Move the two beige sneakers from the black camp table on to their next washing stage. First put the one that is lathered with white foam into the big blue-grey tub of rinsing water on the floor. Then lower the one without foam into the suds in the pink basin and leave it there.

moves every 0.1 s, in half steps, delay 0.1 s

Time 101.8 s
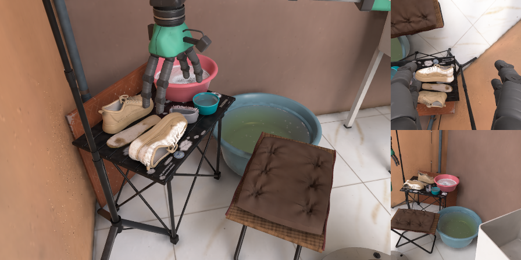C539 R486590397500600500445500417126t518426647i518574647m482574647r482426647e510528391

hold
R499500504500504500500
R497500510499510502500
R493500515501516504500
R492500520501522504500
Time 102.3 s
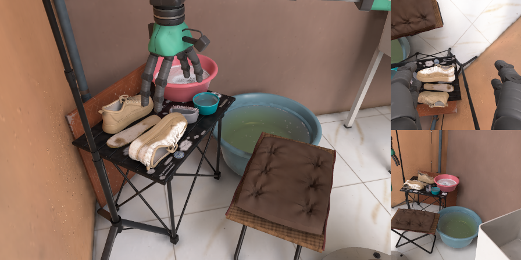C539 R485590398499600500442500419126t518426647i518574647m482574647r482426647e510528392

R490500526501528504500
R489500530501532504500
R489500530500532506500
R488500532500532506500
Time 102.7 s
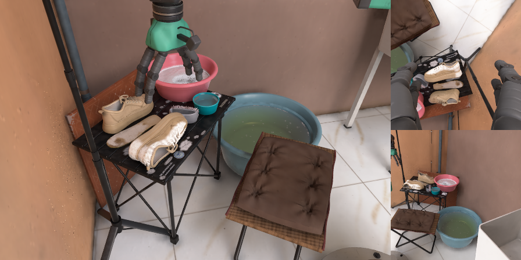C539 R483590404496600501424497435126t518426647i518574647m482574647r482426647e510528396

R488500532500534506500
R486500531500534506500
R488498532500532506500
R488498532500532506500
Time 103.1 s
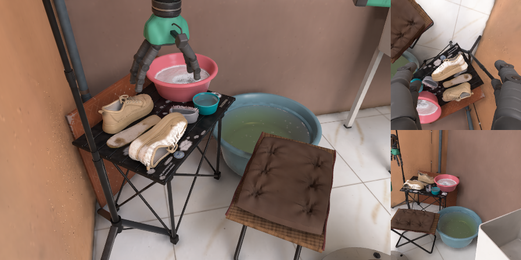C539 R480589411491600503410493457126t518426647i518574647m482574647r482426647e509528402

R489498530498534508500
R487498529498534508500
R486498531500532506500
R488498532500532506500
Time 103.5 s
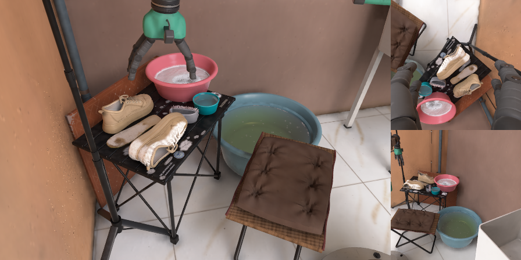C539 R477589417487599504403488478126t518426647i518574647m482574647r482426647e509528407

R488498532498532508500
R488498532498532508500
R488498532498534508500
R489498530498534508500
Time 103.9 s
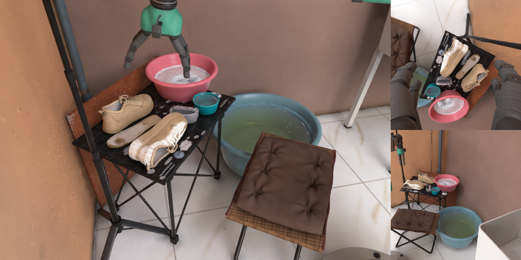C539 R474589425483598507402482507126t518426647i518574647m482574647r482426647e508528412

R487498529496532507500
R486498531495532509500
R488496532497532510500
R489496530498532508500
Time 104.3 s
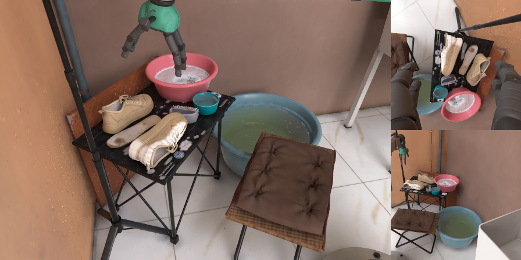C539 R471588432479597508407478529126t518426647i518574647m482574647r482426647e507528417

R489498530496532507500
R486496531495532509500
R489496530495530509500
R490496526496528507500
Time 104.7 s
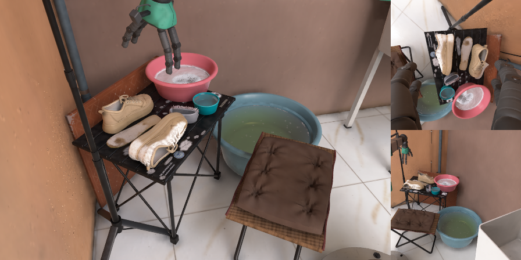C539 R468587439475596511421473554126t518426647i518574647m482574647r482426647e506528422

R491498522496522507500
R493498517498516506500
R497498510499510502500
hold
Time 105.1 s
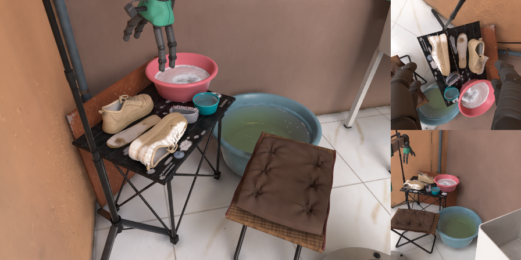C539 R466587444472595513431471567126t518426647i518574647m482574647r482426647e506528426

hold
hold
R500504500
R500510500e502512501
R500520500e500520500
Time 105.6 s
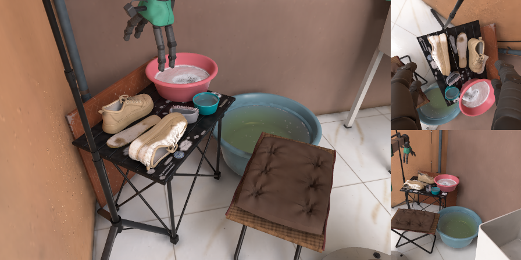C539 R466587444473595513432471567126t518426647i518574647m482574647r482426647e506528426

R500530500e500530500
R500540500e500538500
R500548500e498542501
R500556500e495544503
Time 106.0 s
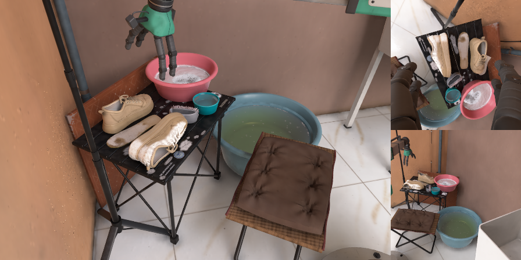C539 R466594444473595513432472567126t518426647i518574647m482574647r482426647e506535426

R498554499e495542503
R500554500e498542501
R500556500e500542500
R500554500e500542500
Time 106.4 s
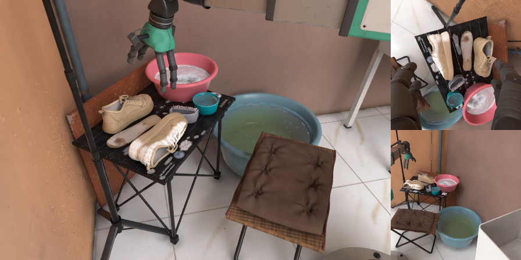C539 R466605444474596512431473567126t518426647i518574647m482574647r482426647e505545426

R500554500e500542500
R500552500e502542501
R500552500e502542501
R500554500e500542500
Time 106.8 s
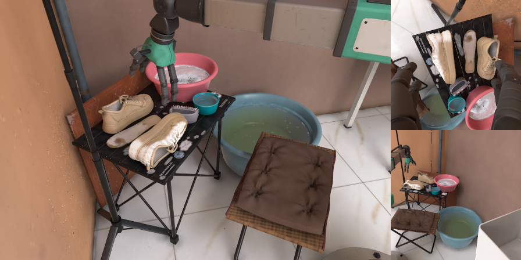C539 R466615444474596512431473567126t518426647i518574647m482574647r482426647e505555426

R500554500e500542500
R500552500e500542500
R500554500e500542500
R500554500e500542500
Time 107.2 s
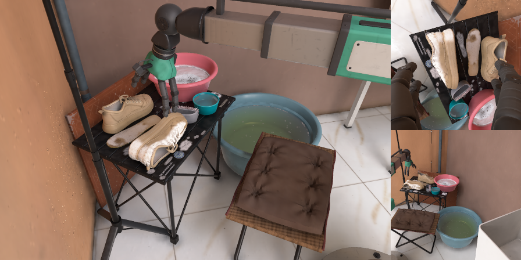C539 R466623444474596512431473567126t518426647i518574647m482574647r482426647e505565426

R500552500e502542501
R500554500e500542500
R500554500e500542500
R500552500e502542499
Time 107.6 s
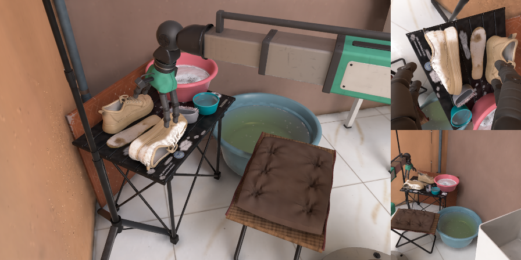C539 R466635444474596512431473567126t518426647i518574647m482574647r482426647e505575426

R500546500e505542497
R500534500e507538496
R500520500e505522497
R500508500e502508499
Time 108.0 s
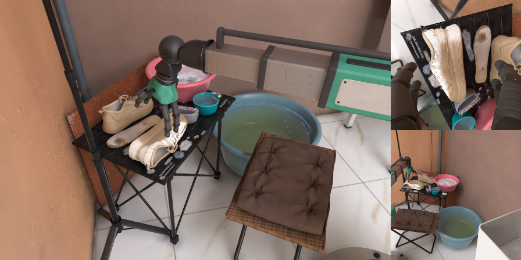C539 R466643444473595513432471567126t518426647i518574647m482574647r482426647e506584426

hold
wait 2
R500508500e502508499
R500522500e502522499
R500536500e500536500
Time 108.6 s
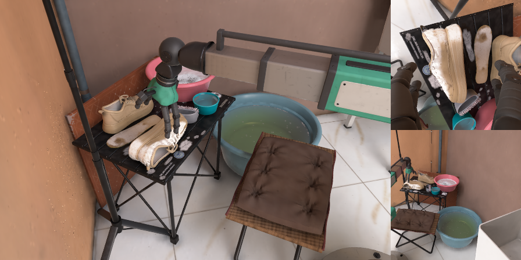C539 R466644444473595513432471567126t518426647i518574647m482574647r482426647e506586426

R500548500e498542501
R500558500e495544503
R500556500e498544501
R500552500e500542500
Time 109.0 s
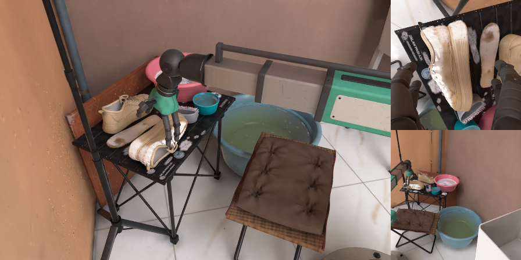C539 R466653444474596512431473567126t518426647i518574647m482574647r482426647e505595426

R500554500e500542500
R500552500e500542500
R500548500e504542499
R500534500e507538496
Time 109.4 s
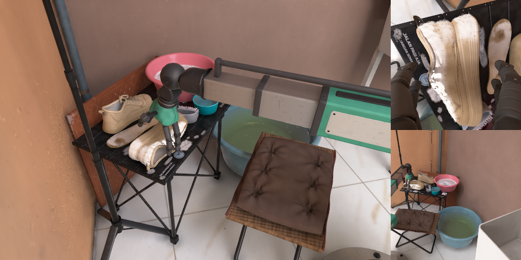C539 R466662444474596512431473567126t518426647i518574647m482574647r482426647e505605426

R500516500e505518497
hold
hold
Rt500505500i500495500m500495500r500505500
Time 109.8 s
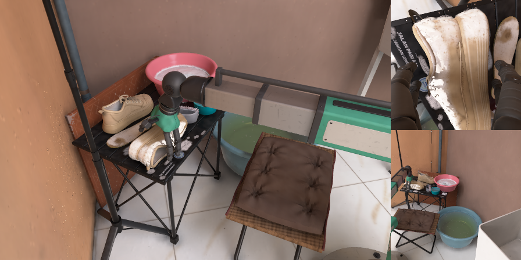C539 R466668444473595513432471567126t518426647i518574647m482574647r482426647e506609426

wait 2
Rt500503500i500496500m500496500r500504500
Rt500503500i500496500m500496500r500504500
Rt500503500i500496500m500496500r500504500
Rt500503500i500496500m500496500r500504500
Rt500503500i500496500m500496500r500504500
Rt500503500i500496500m500496500r500504500
Rt500503500i500496500m500496500r500504500
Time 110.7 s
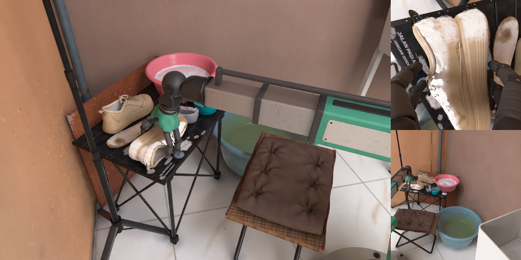C539 R466668444473595513432471567110t518436647i518562647m482562647r482438647e506609426

Rt500503500i500496500m500496500r500499500
Rt500503500i500496500m500496500
Rt500503500i500496500m500496500
Rt500503500i500496500m500496500
Rt500503500i500496500m500496500
Rt500503500i500496500m500496500
Rt500503500i500496500m500501500
Rt500503500i500496500r500499500
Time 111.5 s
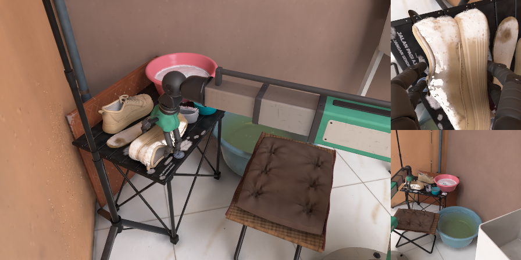C539 R466668444473595513432471567093t518444647i518553647m482554647r482437647e506609426

Ri500501500
Rt500502500i500501500
Rt500500499
Rt500505500i500487500m500489500r500512502
Rt500517500i500470498m500471499r500530502
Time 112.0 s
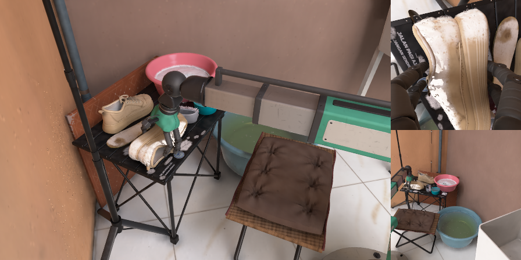C539 R466668444473595513432471567091t518447647i518554647m482555647r482436647e506609426

Rt500529497i500454491m500455493r500547497
Rt500528496i500453489m500453491r500552495
R501502496500500500500t500517496r500554495
Rt500513498i500455489m500455490r500555495
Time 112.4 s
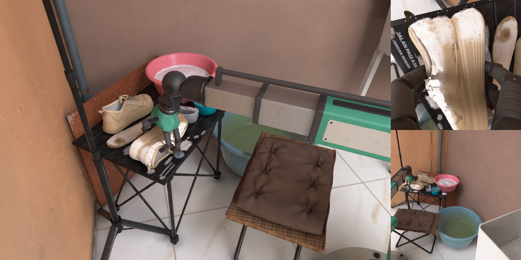C539 R466668445473595513432471567065t519465646i518546647m482548647r482437647e506609426

hold
R501500498t500514498r500554495
Rt500515497m500456490
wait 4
R501496498
R501486498e501484502
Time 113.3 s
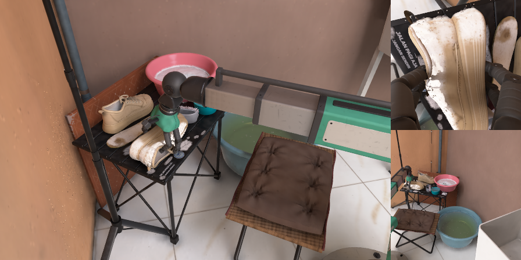C539 R466668444472595514432471567066t519464646i518546647m482548647r482438647e506609425

R501470498e501470502
R500456500e504460501
R500442500e507456498
R500442500e509456497
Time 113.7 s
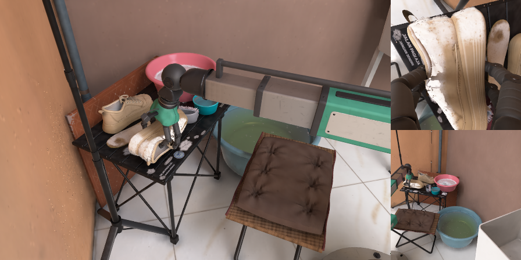C539 R466661444472595513432471567066t519464646i518546647m482548647r482437647e506603426

R502444501e504458499
R500442500e504458499
R500444500e502458499
R500444500e502458499
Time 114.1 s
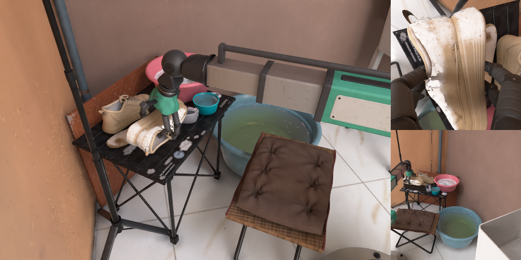C539 R466650444471595513432470567066t519464646i518546647m482548647r482437647e507593425

R500448500e500458500
R501458498e495458503
R500476500
R500492500i500456489r501553495
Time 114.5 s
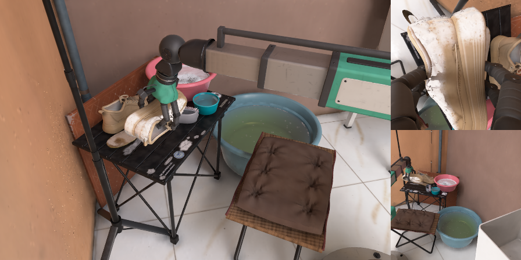C539 R466641444472595513432471567066t519464646i518546647m482548647r482437647e506583426

hold
hold
R515500511502502501500t499515498r501554495
R531500522502504501500
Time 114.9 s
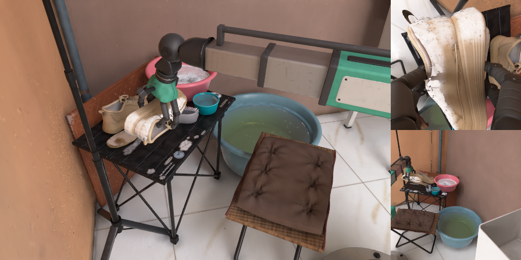C539 R466641444473595513432471568066t519464646i518546647m482548647r482437647e506582426

R548500535500508500500
R559500545500510500500
R572498553502510501500
R578498559502512501500
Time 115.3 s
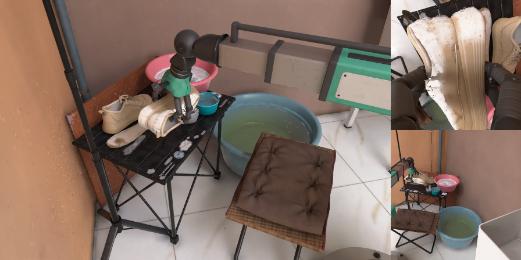C539 R478641453473595515436471572066t518463646i518546647m482548647r482437647e515583431

R579500562501512498500
R579500564501512498500
R577498563502514499500
R577498563502514499500
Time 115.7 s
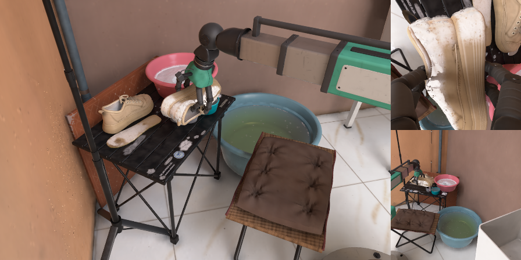C539 R496641468475595517443471577066t518463646i518546647m482548647r482437647e530583441

R576500565502512499500
R576500567502512499500
R574500566502512499500
R574500566502514499500
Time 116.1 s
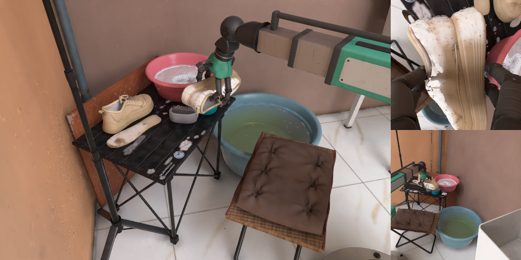C539 R511641481477595520450471582066t518463646i518546647m482548647r482437647e543582452

R574500566502514499500
R573500568502512499500
R571500568502512499500
R571500570502514499500
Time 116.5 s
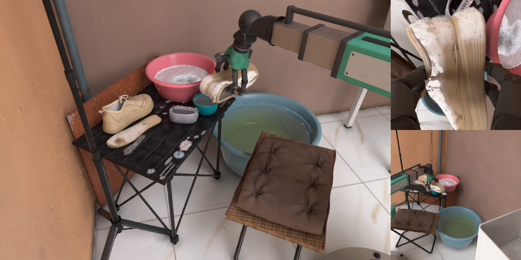C539 R527641496480595523458470586066t518463646i518546647m482548647r482437647e556582463

R571500570502514499500
R570500572502512499500
R568500571502512499500
R568500571502512499500
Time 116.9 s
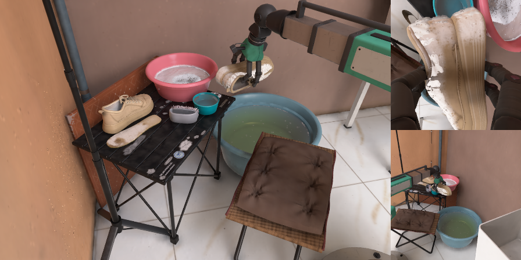C539 R543641512482595525467470589066t518463646i518546647m482548647r482437647e568582476

R568500573502512499500
R567500575501514498500
R567500575501514498500
R567498575502512499500
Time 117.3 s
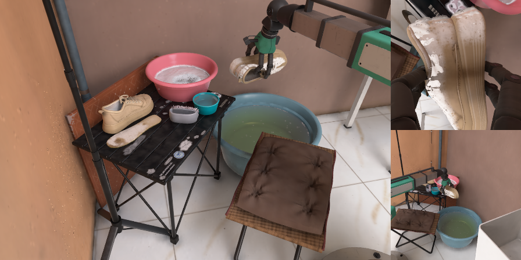C539 R560641531486595527477470593066t518463646i518546647m482548647r482437647e579583490

R565498574502512499500
R565500576501512498500
R564500578500512500500
R563498576502512501500
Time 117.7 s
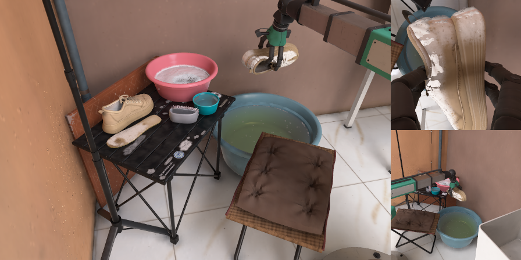C539 R575641548489595529485470594066t518463646i518546647m482548647r482437647e589583505

R556498569502512499500
R550500563501510498500
R539500550501508498500
R527498533502506501500
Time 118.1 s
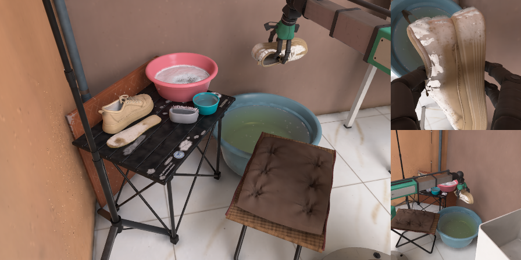C539 R587641564491595529493470595066t518463646i518546647m482548647r482437647e599583520

R514498517
hold
R499500498501500498500
hold
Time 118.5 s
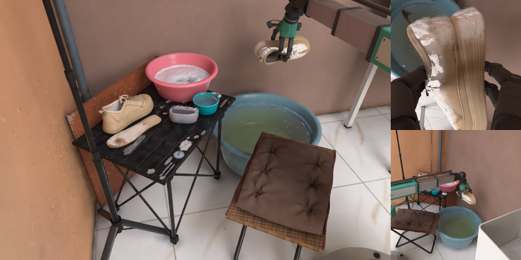C539 R590641567491595530495469595066t518463646i518546647m482548647r482437647e602583524

R500500500
R500502500
R500508500e499512498
R500516500e499518498
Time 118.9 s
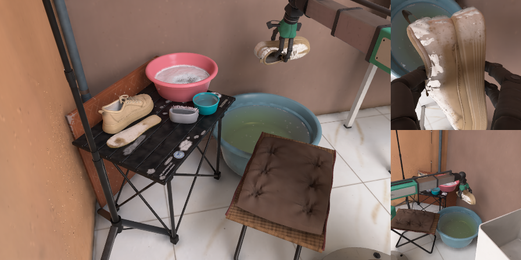C539 R590642567492595530495469595066t518463646i518546647m482548647r482437647e601583524

R500522500e499524498
R501528498e499530498
R501534498e499536498
R500540500e500540500
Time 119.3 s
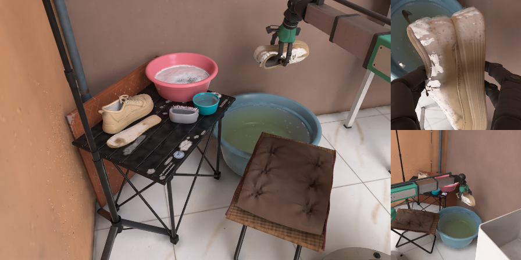C539 R590647567492595530495469595066t518463646i518546647m482548647r482437647e601588524

R500546500e499542502
R500550500e499542504
R500554500e496542505
R500552500e498542501
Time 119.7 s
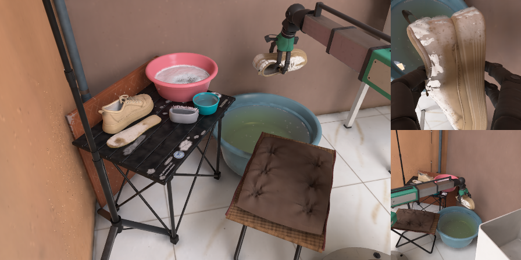C539 R590657567492595529495470595066t518463646i518546647m482548647r482437647e601597524

R500552500e498542499
R501552498e498542499
R501550498e498542499
R500552500e498542501
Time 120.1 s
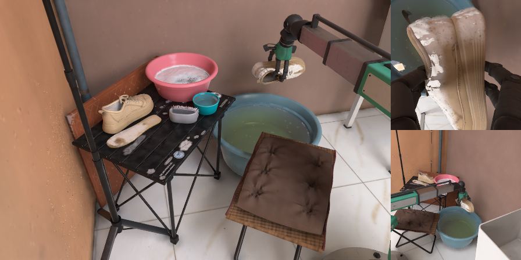C539 R590667567492595529495471595066t518463646i518546647m482548647r482437647e601607525

R500552500e498542501
R500552500e498542501
R500552500e498542499
R500552500e498542501
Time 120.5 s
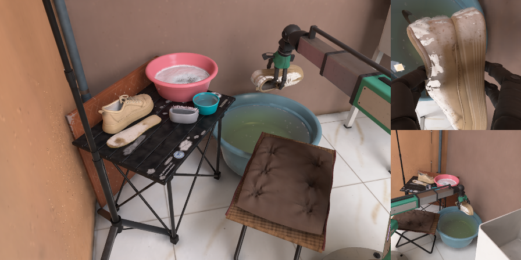C539 R590677567492595529495471595066t518463646i518546647m482548647r482437647e601617525

R500554500e498542499
R500550500e498542499
R501552498e499542498
R501552498e498542499
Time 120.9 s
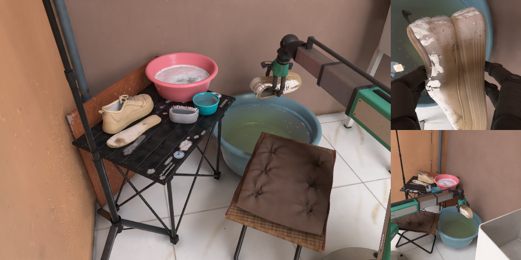C539 R590687567492595529495470595066t518463646i518546647m482548647r482437647e601627525

R500554500e498542501
R500554500e499542502
R500550500e498542499
R500550500e499542498
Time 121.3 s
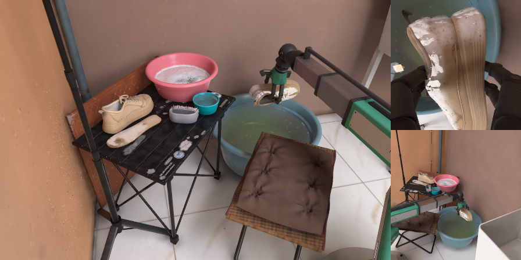C539 R590697567492595529495471596066t518463646i518546647m482548647r482437647e601637525

R500552500e498542499
R500550500e498542499
R501550498e498542499
R501552498e498542499
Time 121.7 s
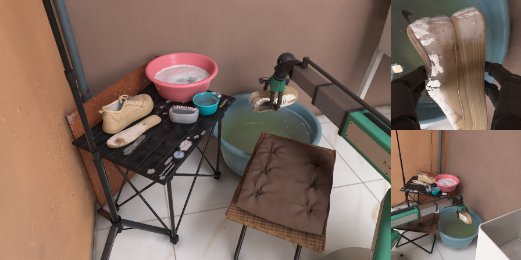C539 R590707567492595529495470595066t518463646i518546647m482548647r482437647e601647525

R500552500e499542502
R500552500e499542502
R500552500e498542499
R500552500e498542499
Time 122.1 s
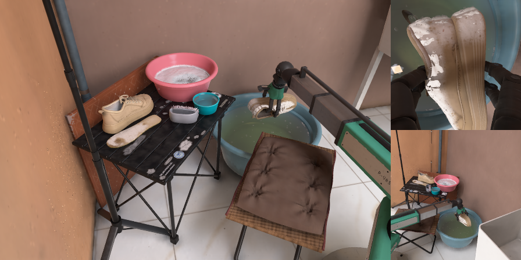C539 R590717567492595529495471595066t518463646i518546647m482548647r482437647e601657525

R500552500e498542499
R500552500e498542499
R500552500e498542499
R500550500e498542499
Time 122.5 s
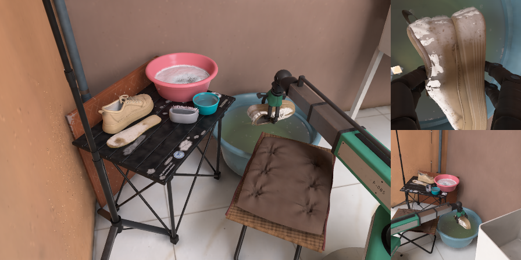C539 R590726567492595529495471595066t518463646i518546647m482548647r482437647e601667525

R501548498e499542498
R501544498e499542496
R500538500e500542494
R500528500e499532498
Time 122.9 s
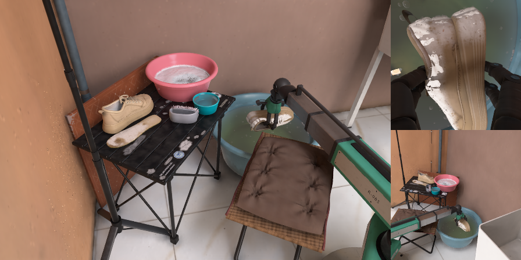C539 R590736567492595530495470595066t518463646i518546647m482548647r482437647e601677524

R500518500e499520498
R500512500e501514498
Re500508500
hold
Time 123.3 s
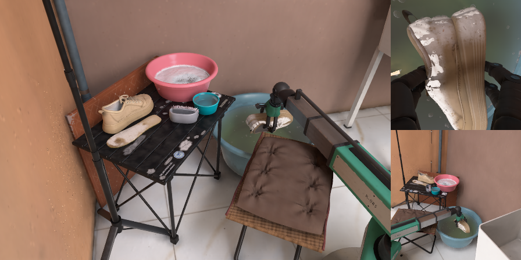C539 R590741567492595530495469595066t518463646i518546647m482548647r482437647e601682524

hold
Rt500514499i500458490m500459491r500552496
R500502500t500507499i500479498m500480498r500525502
Rt500500499i500500501m500500501r500500501
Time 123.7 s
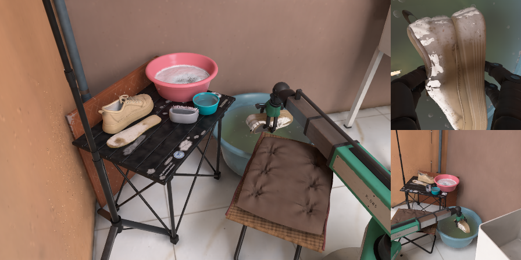C539 R590741567492595530495469595067t518463646i518546647m482548647r482437647e601682524

Rt500499500i500501500m500502500r500499500
Rt500498500i500503500m500503500r500498500
Rt500497500i500503499m500503499r500497500
Rt500486500i500508500m500508500r500492500
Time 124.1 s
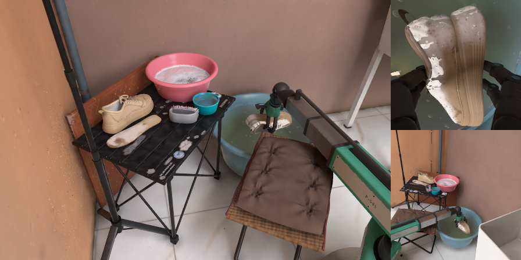C539 R590741567492595530495469595072t518460646i518548647m482551647r482434647e601683524

Rt500474500i500515500m500518499
Rt500469500i500522500m500521499r500495500
Rt500482501i500518500
hold
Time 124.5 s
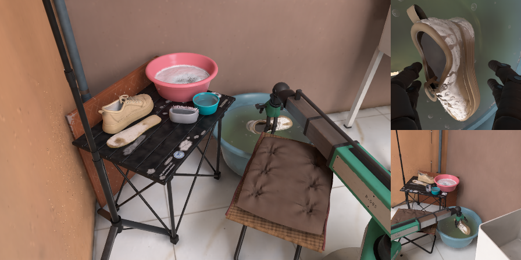C539 R590741567492595530495469595111t518436647i518563647m482567647r482426647e601683524

Rt500496500m500502500
Rt500498499
Rt500498499
hold
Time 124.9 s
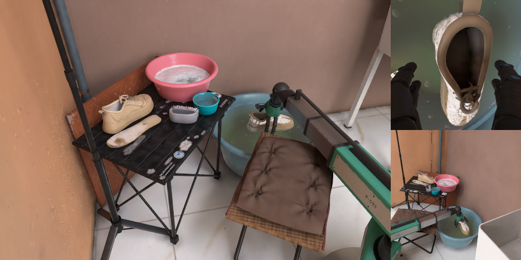C539 R590741567492595530495469595126t518426647i518574647m482574646r482426647e601683524

hold
hold
hold
hold
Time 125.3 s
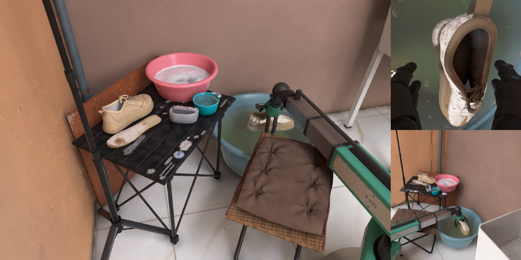C539 R590741567492595530495469595126t518426646i518574647m482574646r482426647e601683524

R500496500
R500490500e500490500
R500484500e500484500
R500476500e500476500
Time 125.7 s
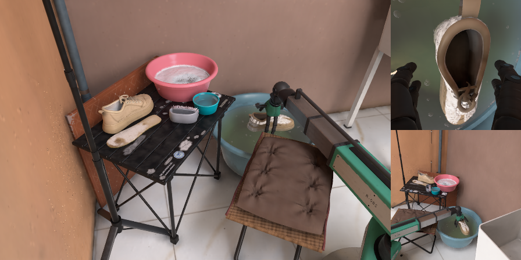C539 R590740567492595530495469595126t518426646i518574647m482574646r482426647e601682524

R500470500e500470500
R500464500e500464500
R500460500e500460500
R500454500e501458496
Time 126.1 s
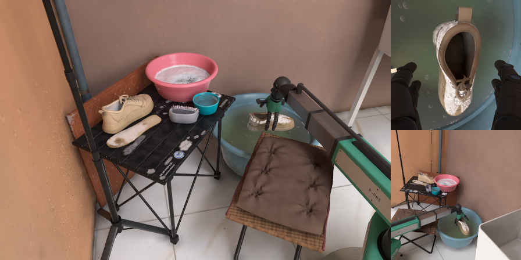C539 R590732567492595530495469595126t518426646i518574647m482574646r482426647e601675524

R500448500e502458494
R500444500e502458492
R500446500e501458496
R500446500e501458498
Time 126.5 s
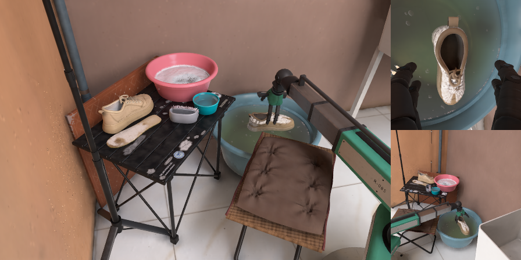C539 R590722567491594532495468595126t518426646i518574647m482574646r482426647e601665523

R500446500e501458498
R500446500e501458498
R500448500e500458500
R500448500e500458500
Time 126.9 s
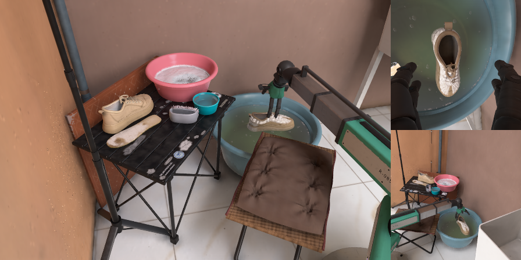C539 R590713567491594532495468595126t518426646i518574647m482574646r482426647e601655523

R500444500e501458498
R500448500e500458500
R500448500e500458500
R500448500e500458500
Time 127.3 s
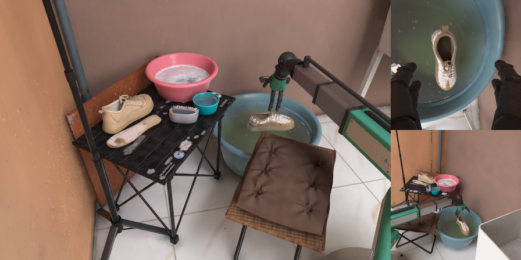C539 R590702567492595532495468595126t518426646i518574647m482574646r482426647e601645523

R500446500e501458498
R500446500e501458498
R500444500e501458498
R500448500e500458500
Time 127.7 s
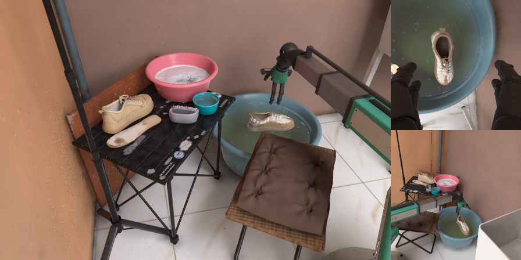C539 R590692567491594532495468595126t518426646i518574647m482574646r482426647e601635523

R500448500e500458500
R500446500e500458500
R500446500e501458498
R500446500e501458498
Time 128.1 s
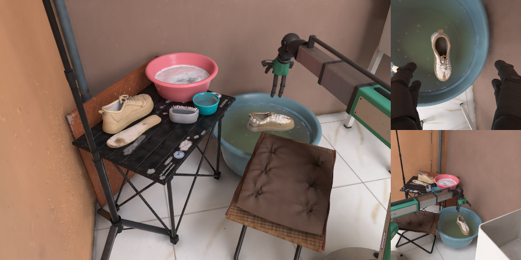C539 R590682567491594532495468595126t518426646i518574647m482574646r482426647e601625523

R500446500e500458500
R500446500e500458500
R500448500e500458500
R500446500e500458500
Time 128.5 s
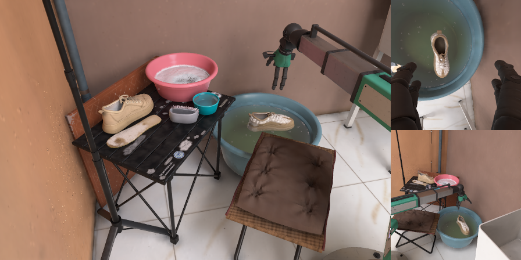C539 R590672567491594532495468595126t518426646i518574647m482574646r482426647e602615523

R500446500e501458498
R500446500e501458498
R500446500e500458500
R500446500e500458500
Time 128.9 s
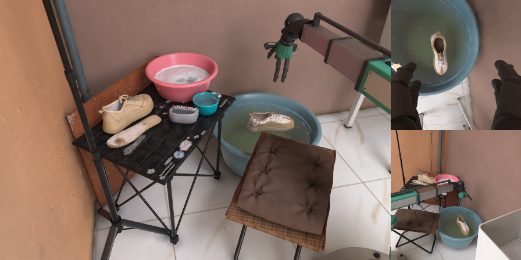C539 R590662567491594532495468595126t518426646i518574647m482574646r482426647e602605523

R500446500e500458500
R500446500e500458500
R498448499e500458500
R498450499e499458502
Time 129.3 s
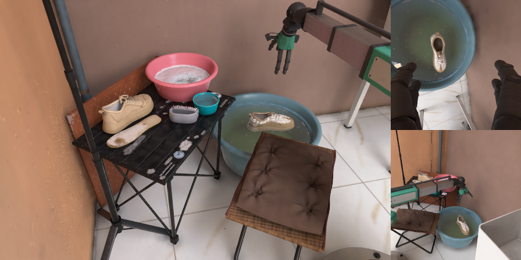C539 R590652567491594532495468595126t518426646i518574647m482574646r482426647e602595523

R500454500e499458504
R500462500e498460506
R500470500e499470504
R500480500e499480502
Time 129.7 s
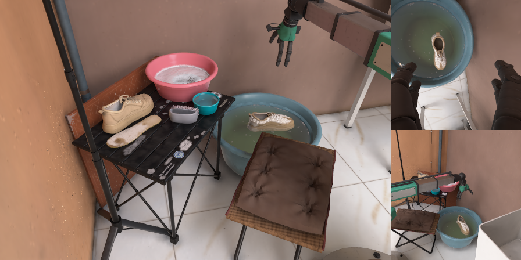C539 R590643567492595530495469595126t518426646i518574647m482574646r482426647e601586524

R500488500e500488500
hold
hold
R488500490500498500500t500502500i500499500m500498500r500502500
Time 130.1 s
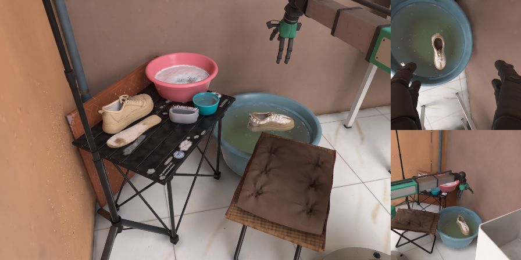C539 R590641567492595530495469595126t518426646i518574647m482574646r482426647e601583524

R472500477500496500500t500506500i500490500m500489500r500510500
R457500464500492500500m500493500r500510500
R445500454500490500500t500505500i500497499r500504499
R433500446500488500500t500503500i500498499m500498500r500502499
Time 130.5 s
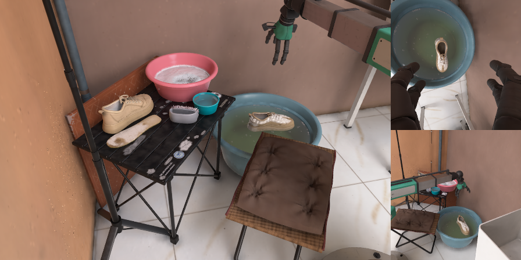C539 R582641561491595530491469595117t518432646i518564647m482566647r482435647e597583520

R426500442500486500500t500503500r500501500
R421500443500486500500t500503500
R421500445500486500500t500503501i500494501m500494501r500507501
R421500445500486500500t500509502i500484502m500484502r500516502
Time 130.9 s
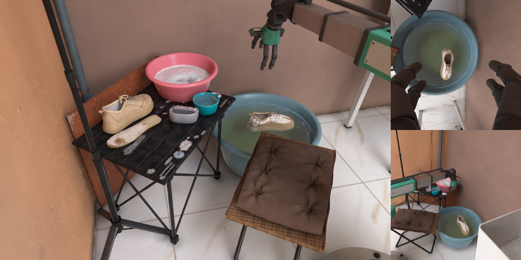C539 R565641548488595529481469593111t518436647i518563647m482564647r482436647e584583508

R419500444499486502500t500502501i500496501m500496501r500504501
R418500448499486502500t500499499i500505499m500504499r500494499
R417500450500486500500
R417500450500486500500
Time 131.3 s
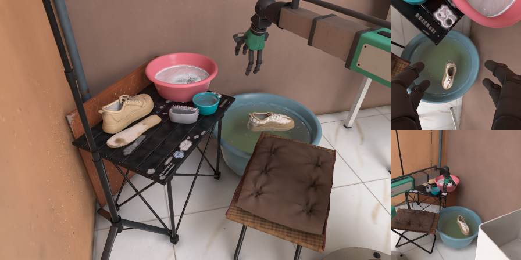C539 R547641535485595528471469591105t518438647i518559647m482559648r482441648e571583498

R416500452499486502500m500503499
R416500454499486502500t500499500
R413500455499486502500m500501500
R413500457500486500500
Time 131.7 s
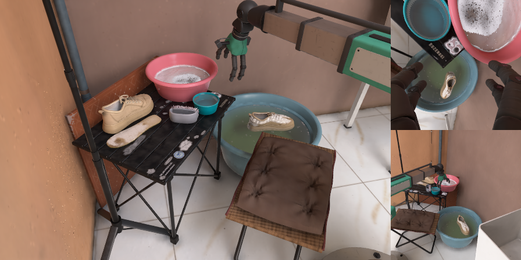C539 R528641524482595526462469587110t518437647i518563647m482563646r482437647e556583489

R413500457500486500500
R412500459499486502500
R412498461499486502500
R411500463500486500500
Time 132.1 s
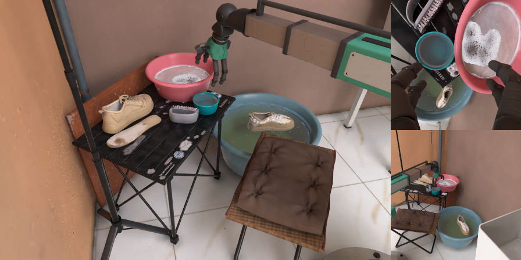C539 R508641515479595524453468582111t518436647i518563646m482564647r482437647e540583482

R410500464500486500500
R408500466500486500500
R407498468500486500500
R407498468500486500500
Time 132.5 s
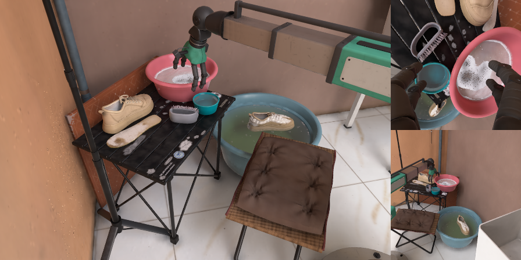C539 R490641508477595522445468577111t518436647i518563646m482564647r482437647e523583477

R409500470502486501500
R408500472502486501500
R408500474499486502500
R405498475500486500500
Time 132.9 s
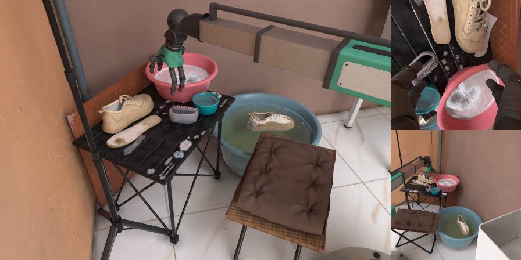C539 R467641500475595520436468570111t518436647i518563646m482564647r482437647e504583472

R405500475502488501500
R406500478502488501500
R406500480500486500500
R411498483500488500500
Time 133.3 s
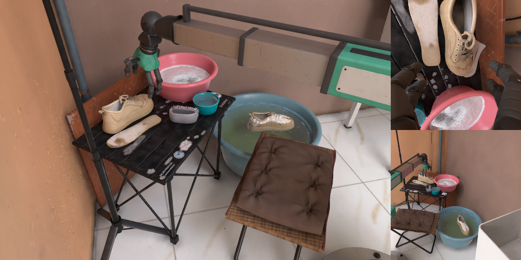C539 R446641494473594519429467563111t518436647i518563646m482564647r482437647e486583469

R423498485502490501500
R441498488502492501500
R459500492500494500500
R478500497500496500500
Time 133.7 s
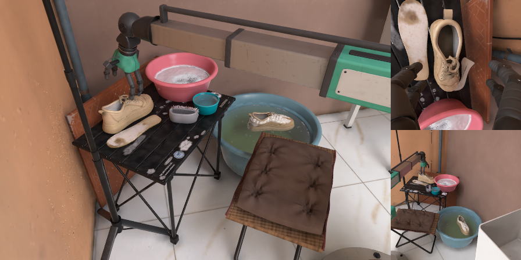C539 R431641491472594518425467558111t518436647i518563646m482564647r482437647e470583468

hold
hold
hold
hold
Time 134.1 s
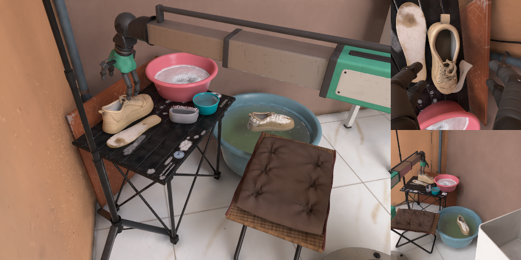C539 R428641491472594517424467556111t518436647i518563646m482564647r482437647e467583468

hold
R500508500e500508500
R500522500e500522500
R500536500e500536500
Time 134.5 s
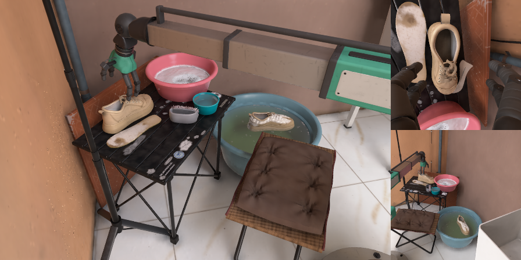C539 R428642491472594517424467556111t518436647i518563646m482564647r482437647e467583468

R500548500e497542503
R500558500e493544504
R500556500e495542503
R500554500e498542501
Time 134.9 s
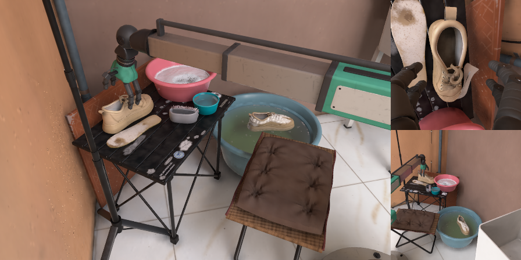C539 R428650491473595516424468556111t518436647i518563646m482564647r482437647e466592468

R500554500e500542500
R500552500e500542500
R500554500e500542500
R500552500e500542500
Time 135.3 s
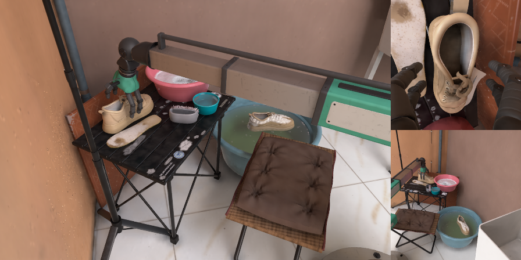C539 R428660491473595516424468556111t518436647i518563646m482564647r482437647e466602468

R500546500e502542499
R500532500e505534497
R500514500
hold
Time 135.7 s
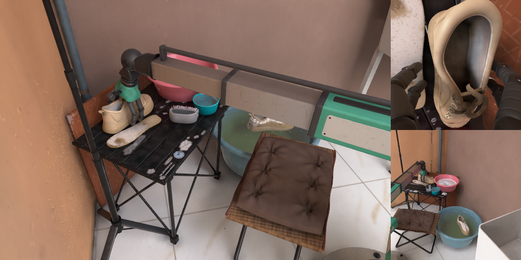C539 R428670491472594517424467556111t518436647i518563646m482564647r482437647e467611468

hold
hold
Rt500502500i500499500m500499500r500501500
Rt500506500i500495500m500495500r500505500
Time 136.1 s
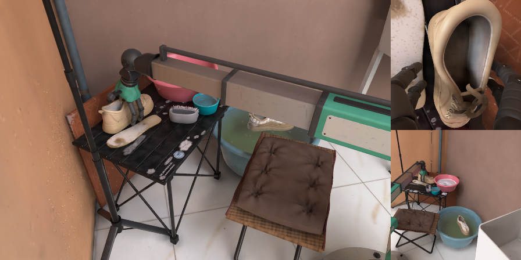C539 R428669491472594517424467556111t518436647i518563646m482564647r482437647e467611468

hold
Ri500495500m500495500r500505500
Rt500502500i500495500m500495500r500505500
Ri500494500m500495500r500505500
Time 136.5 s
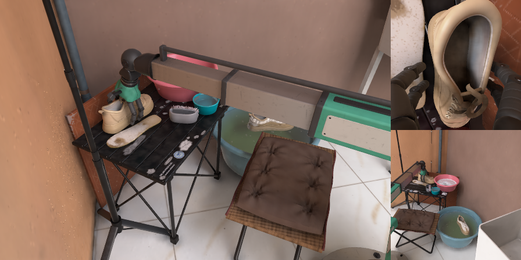C539 R428669491472594517424467556100t518442647i518558646m482558647r482442646e467611468

Rt500502500i500494500m500495500r500505500
Rt500503500i500494500m500495500r500506500
Rt500503500i500494500m500495500r500506500
Rt500504500i500494500m500495500r500506500
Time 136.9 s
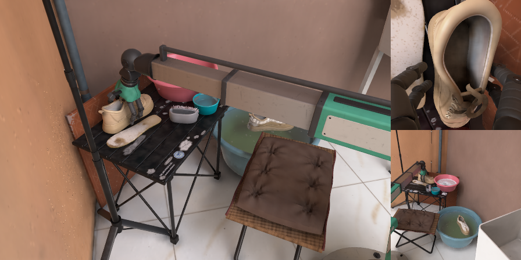C539 R428669491472594517424467556090t518445647i518551646m482552647r482448646e467611468

Rt500504500i500494500m500495500r500506500
Rt500504500i500495500m500495500r500506500
Rt500504500i500495500m500495500r500505500
Rt500504500i500495500m500495500r500505500
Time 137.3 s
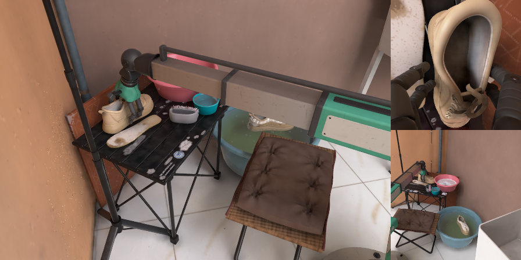C539 R428669491472594517424467556079t518449647i518544646m482547646r482455646e467611468

Rt500504500i500495500m500495500r500505500
Rt500504500i500499500m500495500r500505500
Rt500504500m500495500r500500501
Rt500505500m500495500r500499500
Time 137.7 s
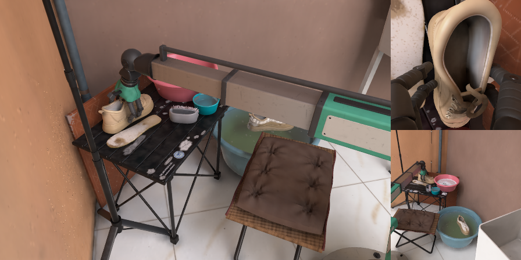C539 R428669491472594517424467556073t518454647i518542646m482542646r482458646e467611468

Rt500505500m500499500r500499500
Rt500505500m500501500
Rt500505500m500501500
Rt500501500i500497500m500497500r500502500
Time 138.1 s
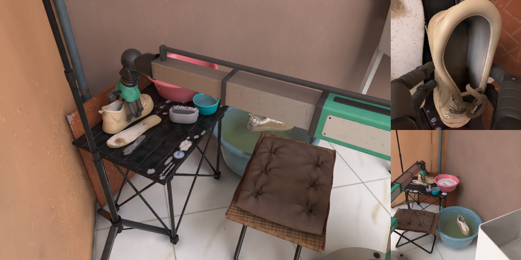C539 R428669491472594517424467556067t518459647i518543646m482541647r482457647e467611468

Rt500513498i500479497m500478497r500521497
Rt500525494i500462490m500462489r500538490
Rt500533490i500453484m500454483r500546484
Rr500545485
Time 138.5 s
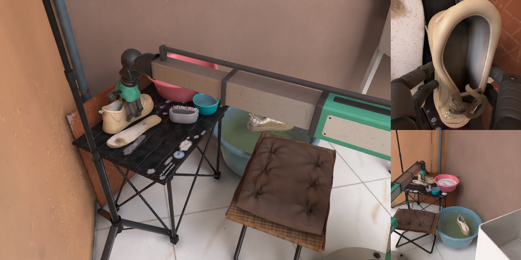C539 R428669491472594517424467556063t518461646i518540646m482538646r482459646e467611468

Rm500456484r500544486
hold
Ri500455485
hold
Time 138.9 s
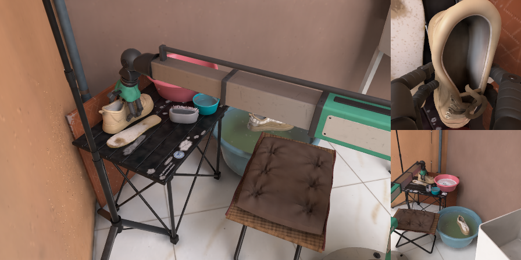C539 R428669491472595517424468556062t518462646i518540646m482538646r482460646e467611468

hold
R500500500
R500494500e504494499
R500482500e504482499
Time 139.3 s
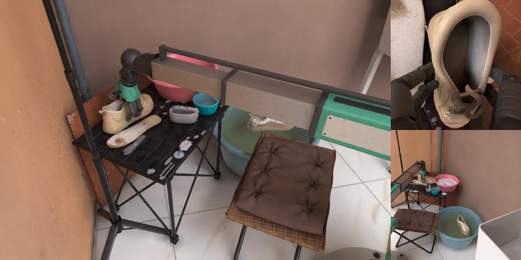C539 R428669491472595517424468556062t518462646i518540646m482538646r482461646e467611468

R500466500e504468499
R502456501e504460499
R502446501e507456496
R500440500e508456494
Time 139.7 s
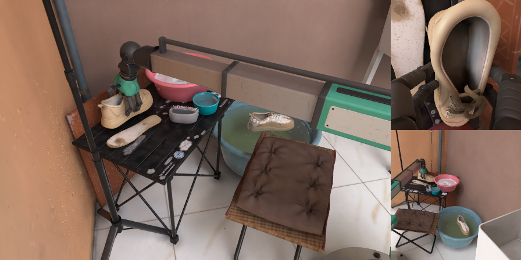C539 R428662491472594517424467556062t518462646i518539646m482538646r482461646e467605468

R500442500e506458495
R501446498e501458498
R501444498e501458498
R500446500e501458498
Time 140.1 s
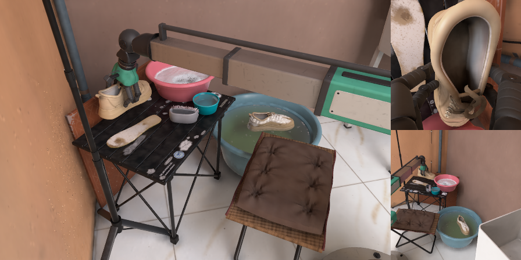C539 R428652491470594518425466556062t518462646i518539646m482538646r482461646e468595467

R500444500e500458500
R500444500e502458499
R500444500e502458499
R500446500e500458500
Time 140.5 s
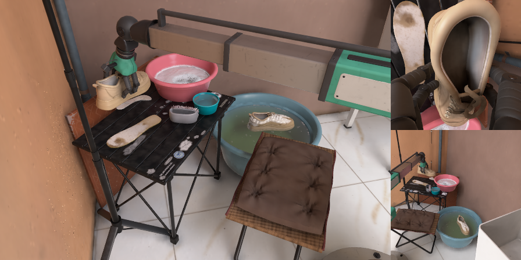C539 R428643491470594518425465556062t518462646i518539646m482538646r482461646e468585467

R502444501e502458499
R502444501e502458499
R500450500e498458499
R501460498e493460502
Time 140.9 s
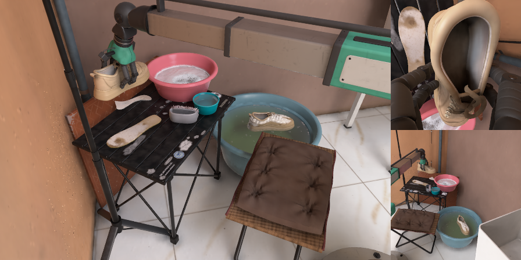C539 R428632491470594518425466556062t518462646i518539646m482538646r482461646e468575467

R501476498e495476503
R500492500
hold
hold
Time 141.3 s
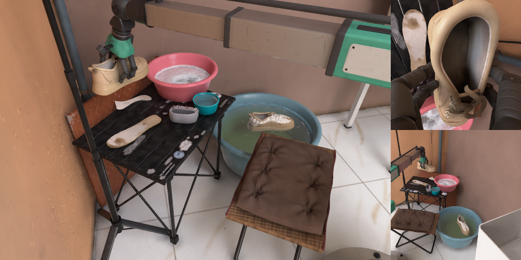C539 R428628491472594517424467556062t518462646i518539646m482538646r482461646e467569468

hold
R511498512502498499500
R524498524504494499500
R539498537507490498500
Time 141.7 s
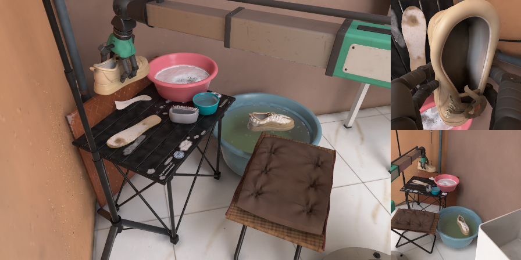C539 R430628493472594518423467555062t518462646i518539646m482538646r482461646e468569468

R549498546507486496500
R558496555509484497500
R565496562509482497500
R567498562509482497500
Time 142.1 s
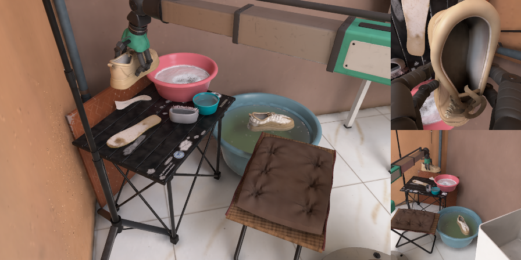C539 R439627503472594520418466546062t518462646i518539646m482538646r482461646e478569476

R566498564512482495500
R565496562512482495500
R565496562510484495500
R566496564511484493500
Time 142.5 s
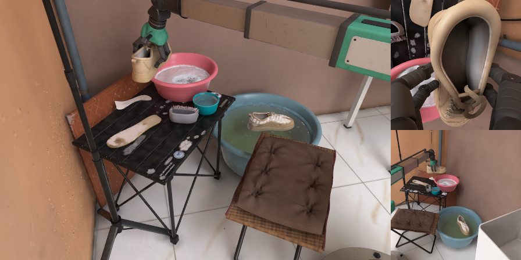C539 R454627517471593523411465530062t518462646i518539646m482538646r482461646e491569487

R564496563512482493500
R565498562512482495500
R565498562511484493500
R560498558511486493500
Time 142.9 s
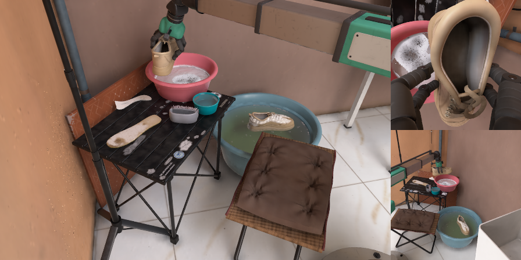C539 R471626533472592527406468513061t518462646i518539646m482538646r482461646e504569497

R551496551510486495500
R540496539507490496500
R529498528503494497500
R515498513503496497500
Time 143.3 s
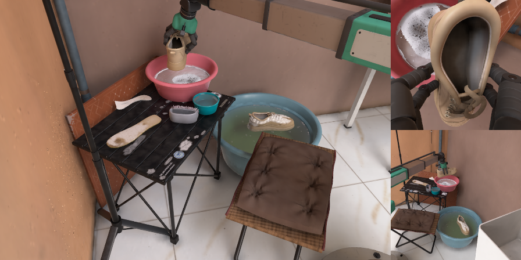C539 R480626543473591530405470503061t518462646i518539646m482538646r482461646e514569506

hold
R501500498
hold
hold
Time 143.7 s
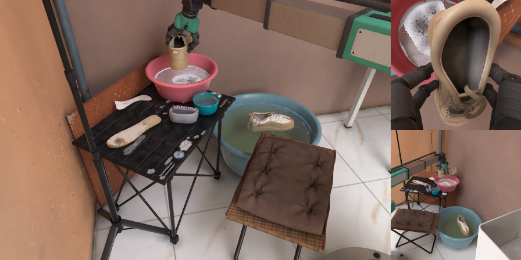C539 R482626545474591531404472501061t518462646i518539646m482538646r482461646e515569507

R500506500e502510499
R500518500e502522499
R500532500e502532501
R501544498e499540504
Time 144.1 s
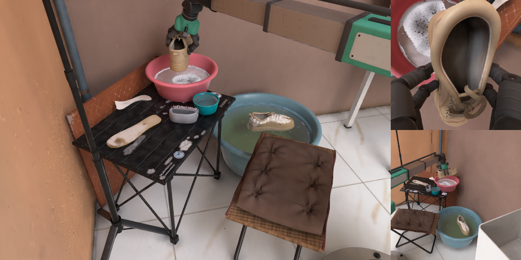C539 R482628545473591531404472501061t518462646i518539646m482538646r482461646e515571507

R501554498e496544505
R500554500e498542506
R500552500e499542504
R500548500503500503500e502542501
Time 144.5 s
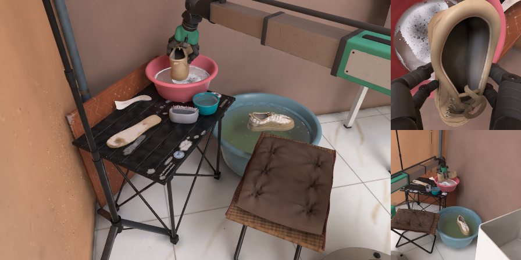C539 R482638545474592530404473502061t518462646i518539646m482538646r482461646e515581508

R500550500e502542501
R500550500e499542502
R501552498e499542502
R501550498e500542500
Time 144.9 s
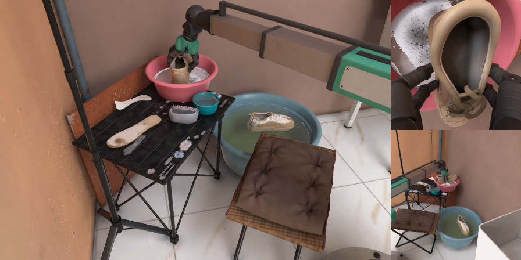C539 R482649545474592530404472501061t518462646i518539646m482538646r482461646e515591508

R500550500e499542502
R500546500e502542501
R500536500e506540495
R500518500e503522497
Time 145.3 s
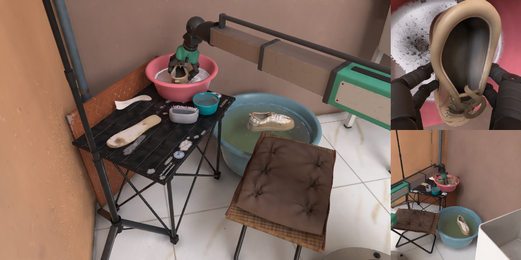C539 R482658545473592530404472501061t518462646i518539646m482538646r482461646e515601507

Re500506500
hold
hold
Rt500530491i500458486m500458485r500541487
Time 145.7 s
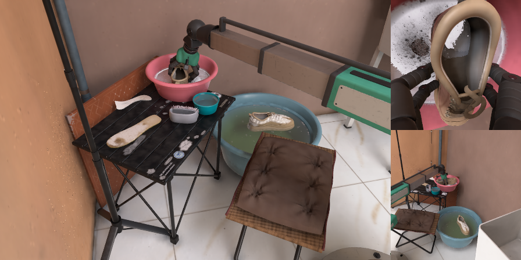C539 R482660545473591531404471501061t518462646i518539646m482538646r482461646e515604507

R501502498500500500500t500515498i500478497m500479496r500521497
Rt500499500i500500501m500500501r500500501
R500500500t500498500i500501500m500502500r500499500
Rt500498500i500503500m500503500r500498500
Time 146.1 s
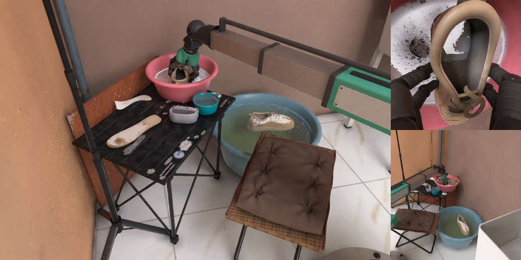C539 R482660545473591530404471501063t518460646i518540646m482538647r482460647e515604507

Rt500497500i500504500m500504500r500496500
Rt500492500i500509500m500509500r500492500
Rt500485500i500516500m500516500r500484500
Rt500479500i500522500m500523500r500478500
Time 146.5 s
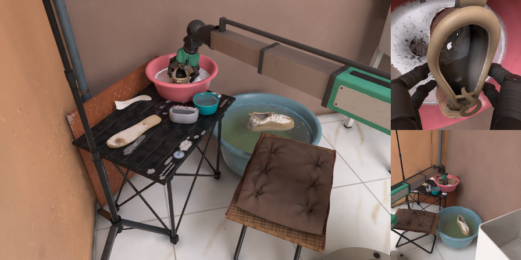C539 R482660545473591531404471501076t518454646i518546647m482545647r482455647e515604507

Rt500482500i500518500m500520500r500481500
Rt500490500
Rt500495500
hold
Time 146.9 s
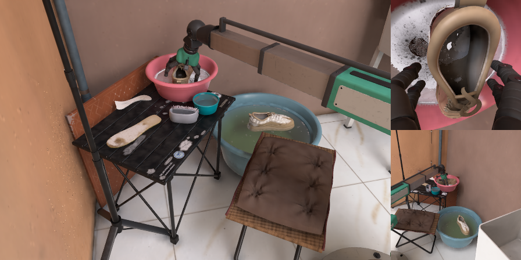C539 R482660545473591531404471501116t518434647i518566647m482567647r482434647e515604507

hold
hold
hold
hold
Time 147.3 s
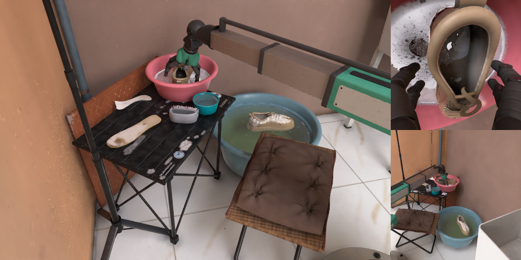C539 R482660545473591531404471501119t518432647i518567647m482567647r482433647e515604507

R500496500
R500486500e500486500
R500474500e500474500
R500462500e502464501
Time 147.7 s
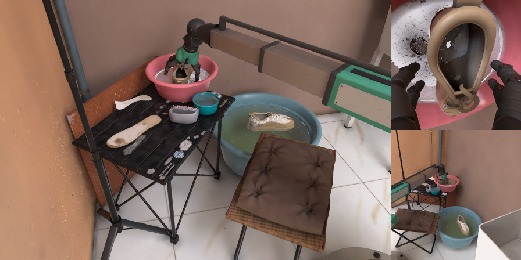C539 R482659545473591531404471501119t518432647i518567647m482567647r482433647e515602507

R500452500e502458499
R500444500e506456494
R500444500e506458495
R500446500e503458497
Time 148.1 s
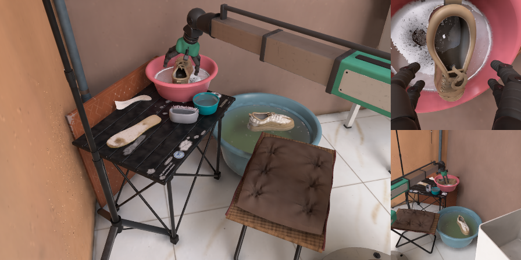C539 R482648545472591532404470501119t518432647i518567647m482567647r482433647e516593507

R500448500e500458500
R500446500e502458499
R500448500e500458500
R500448500e500458500
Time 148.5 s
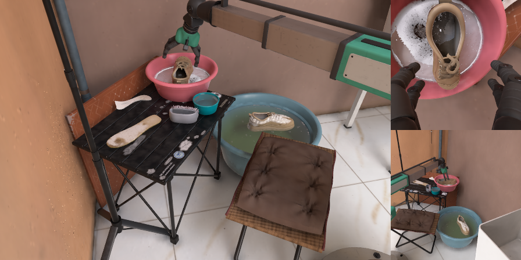C539 R482639545472591532405470501119t518432647i518567647m482567647r482433647e516583506

R500448500e500458500
R500448500e500458500
R500448500e500458500
R500450500e500458500
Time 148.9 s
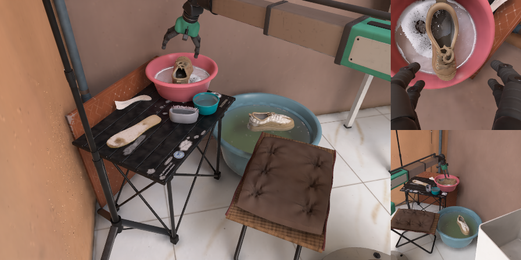C539 R482628545472591532405470501119t518432647i518567647m482567647r482433647e516573506

R500456500e497458503
R500468500e496464505
R500484500e497484503
hold
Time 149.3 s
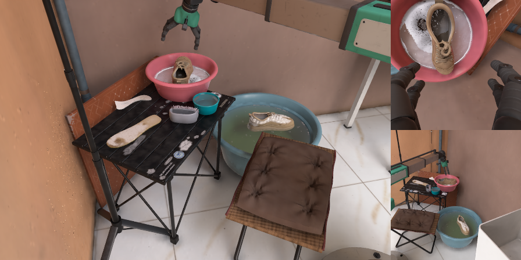C539 R482620545473591531404471501119t518432647i518567647m482567647r482433647e515564507

hold
hold
hold
hold
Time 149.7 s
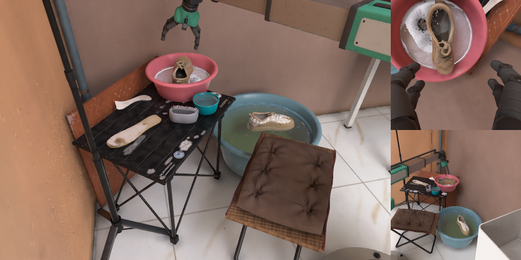C539 R482620545473591531404471501119t518432647i518567647m482567647r482433647e515564507

hold
hold
hold
hold
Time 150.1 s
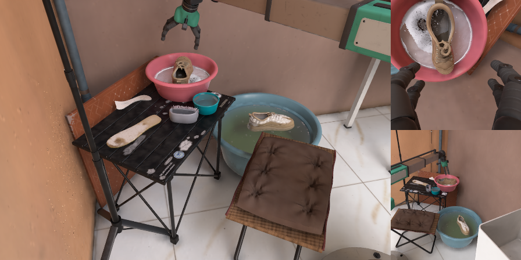C539 R482620545473591531404471501119t518432647i518567647m482567647r482433647e515564507

done
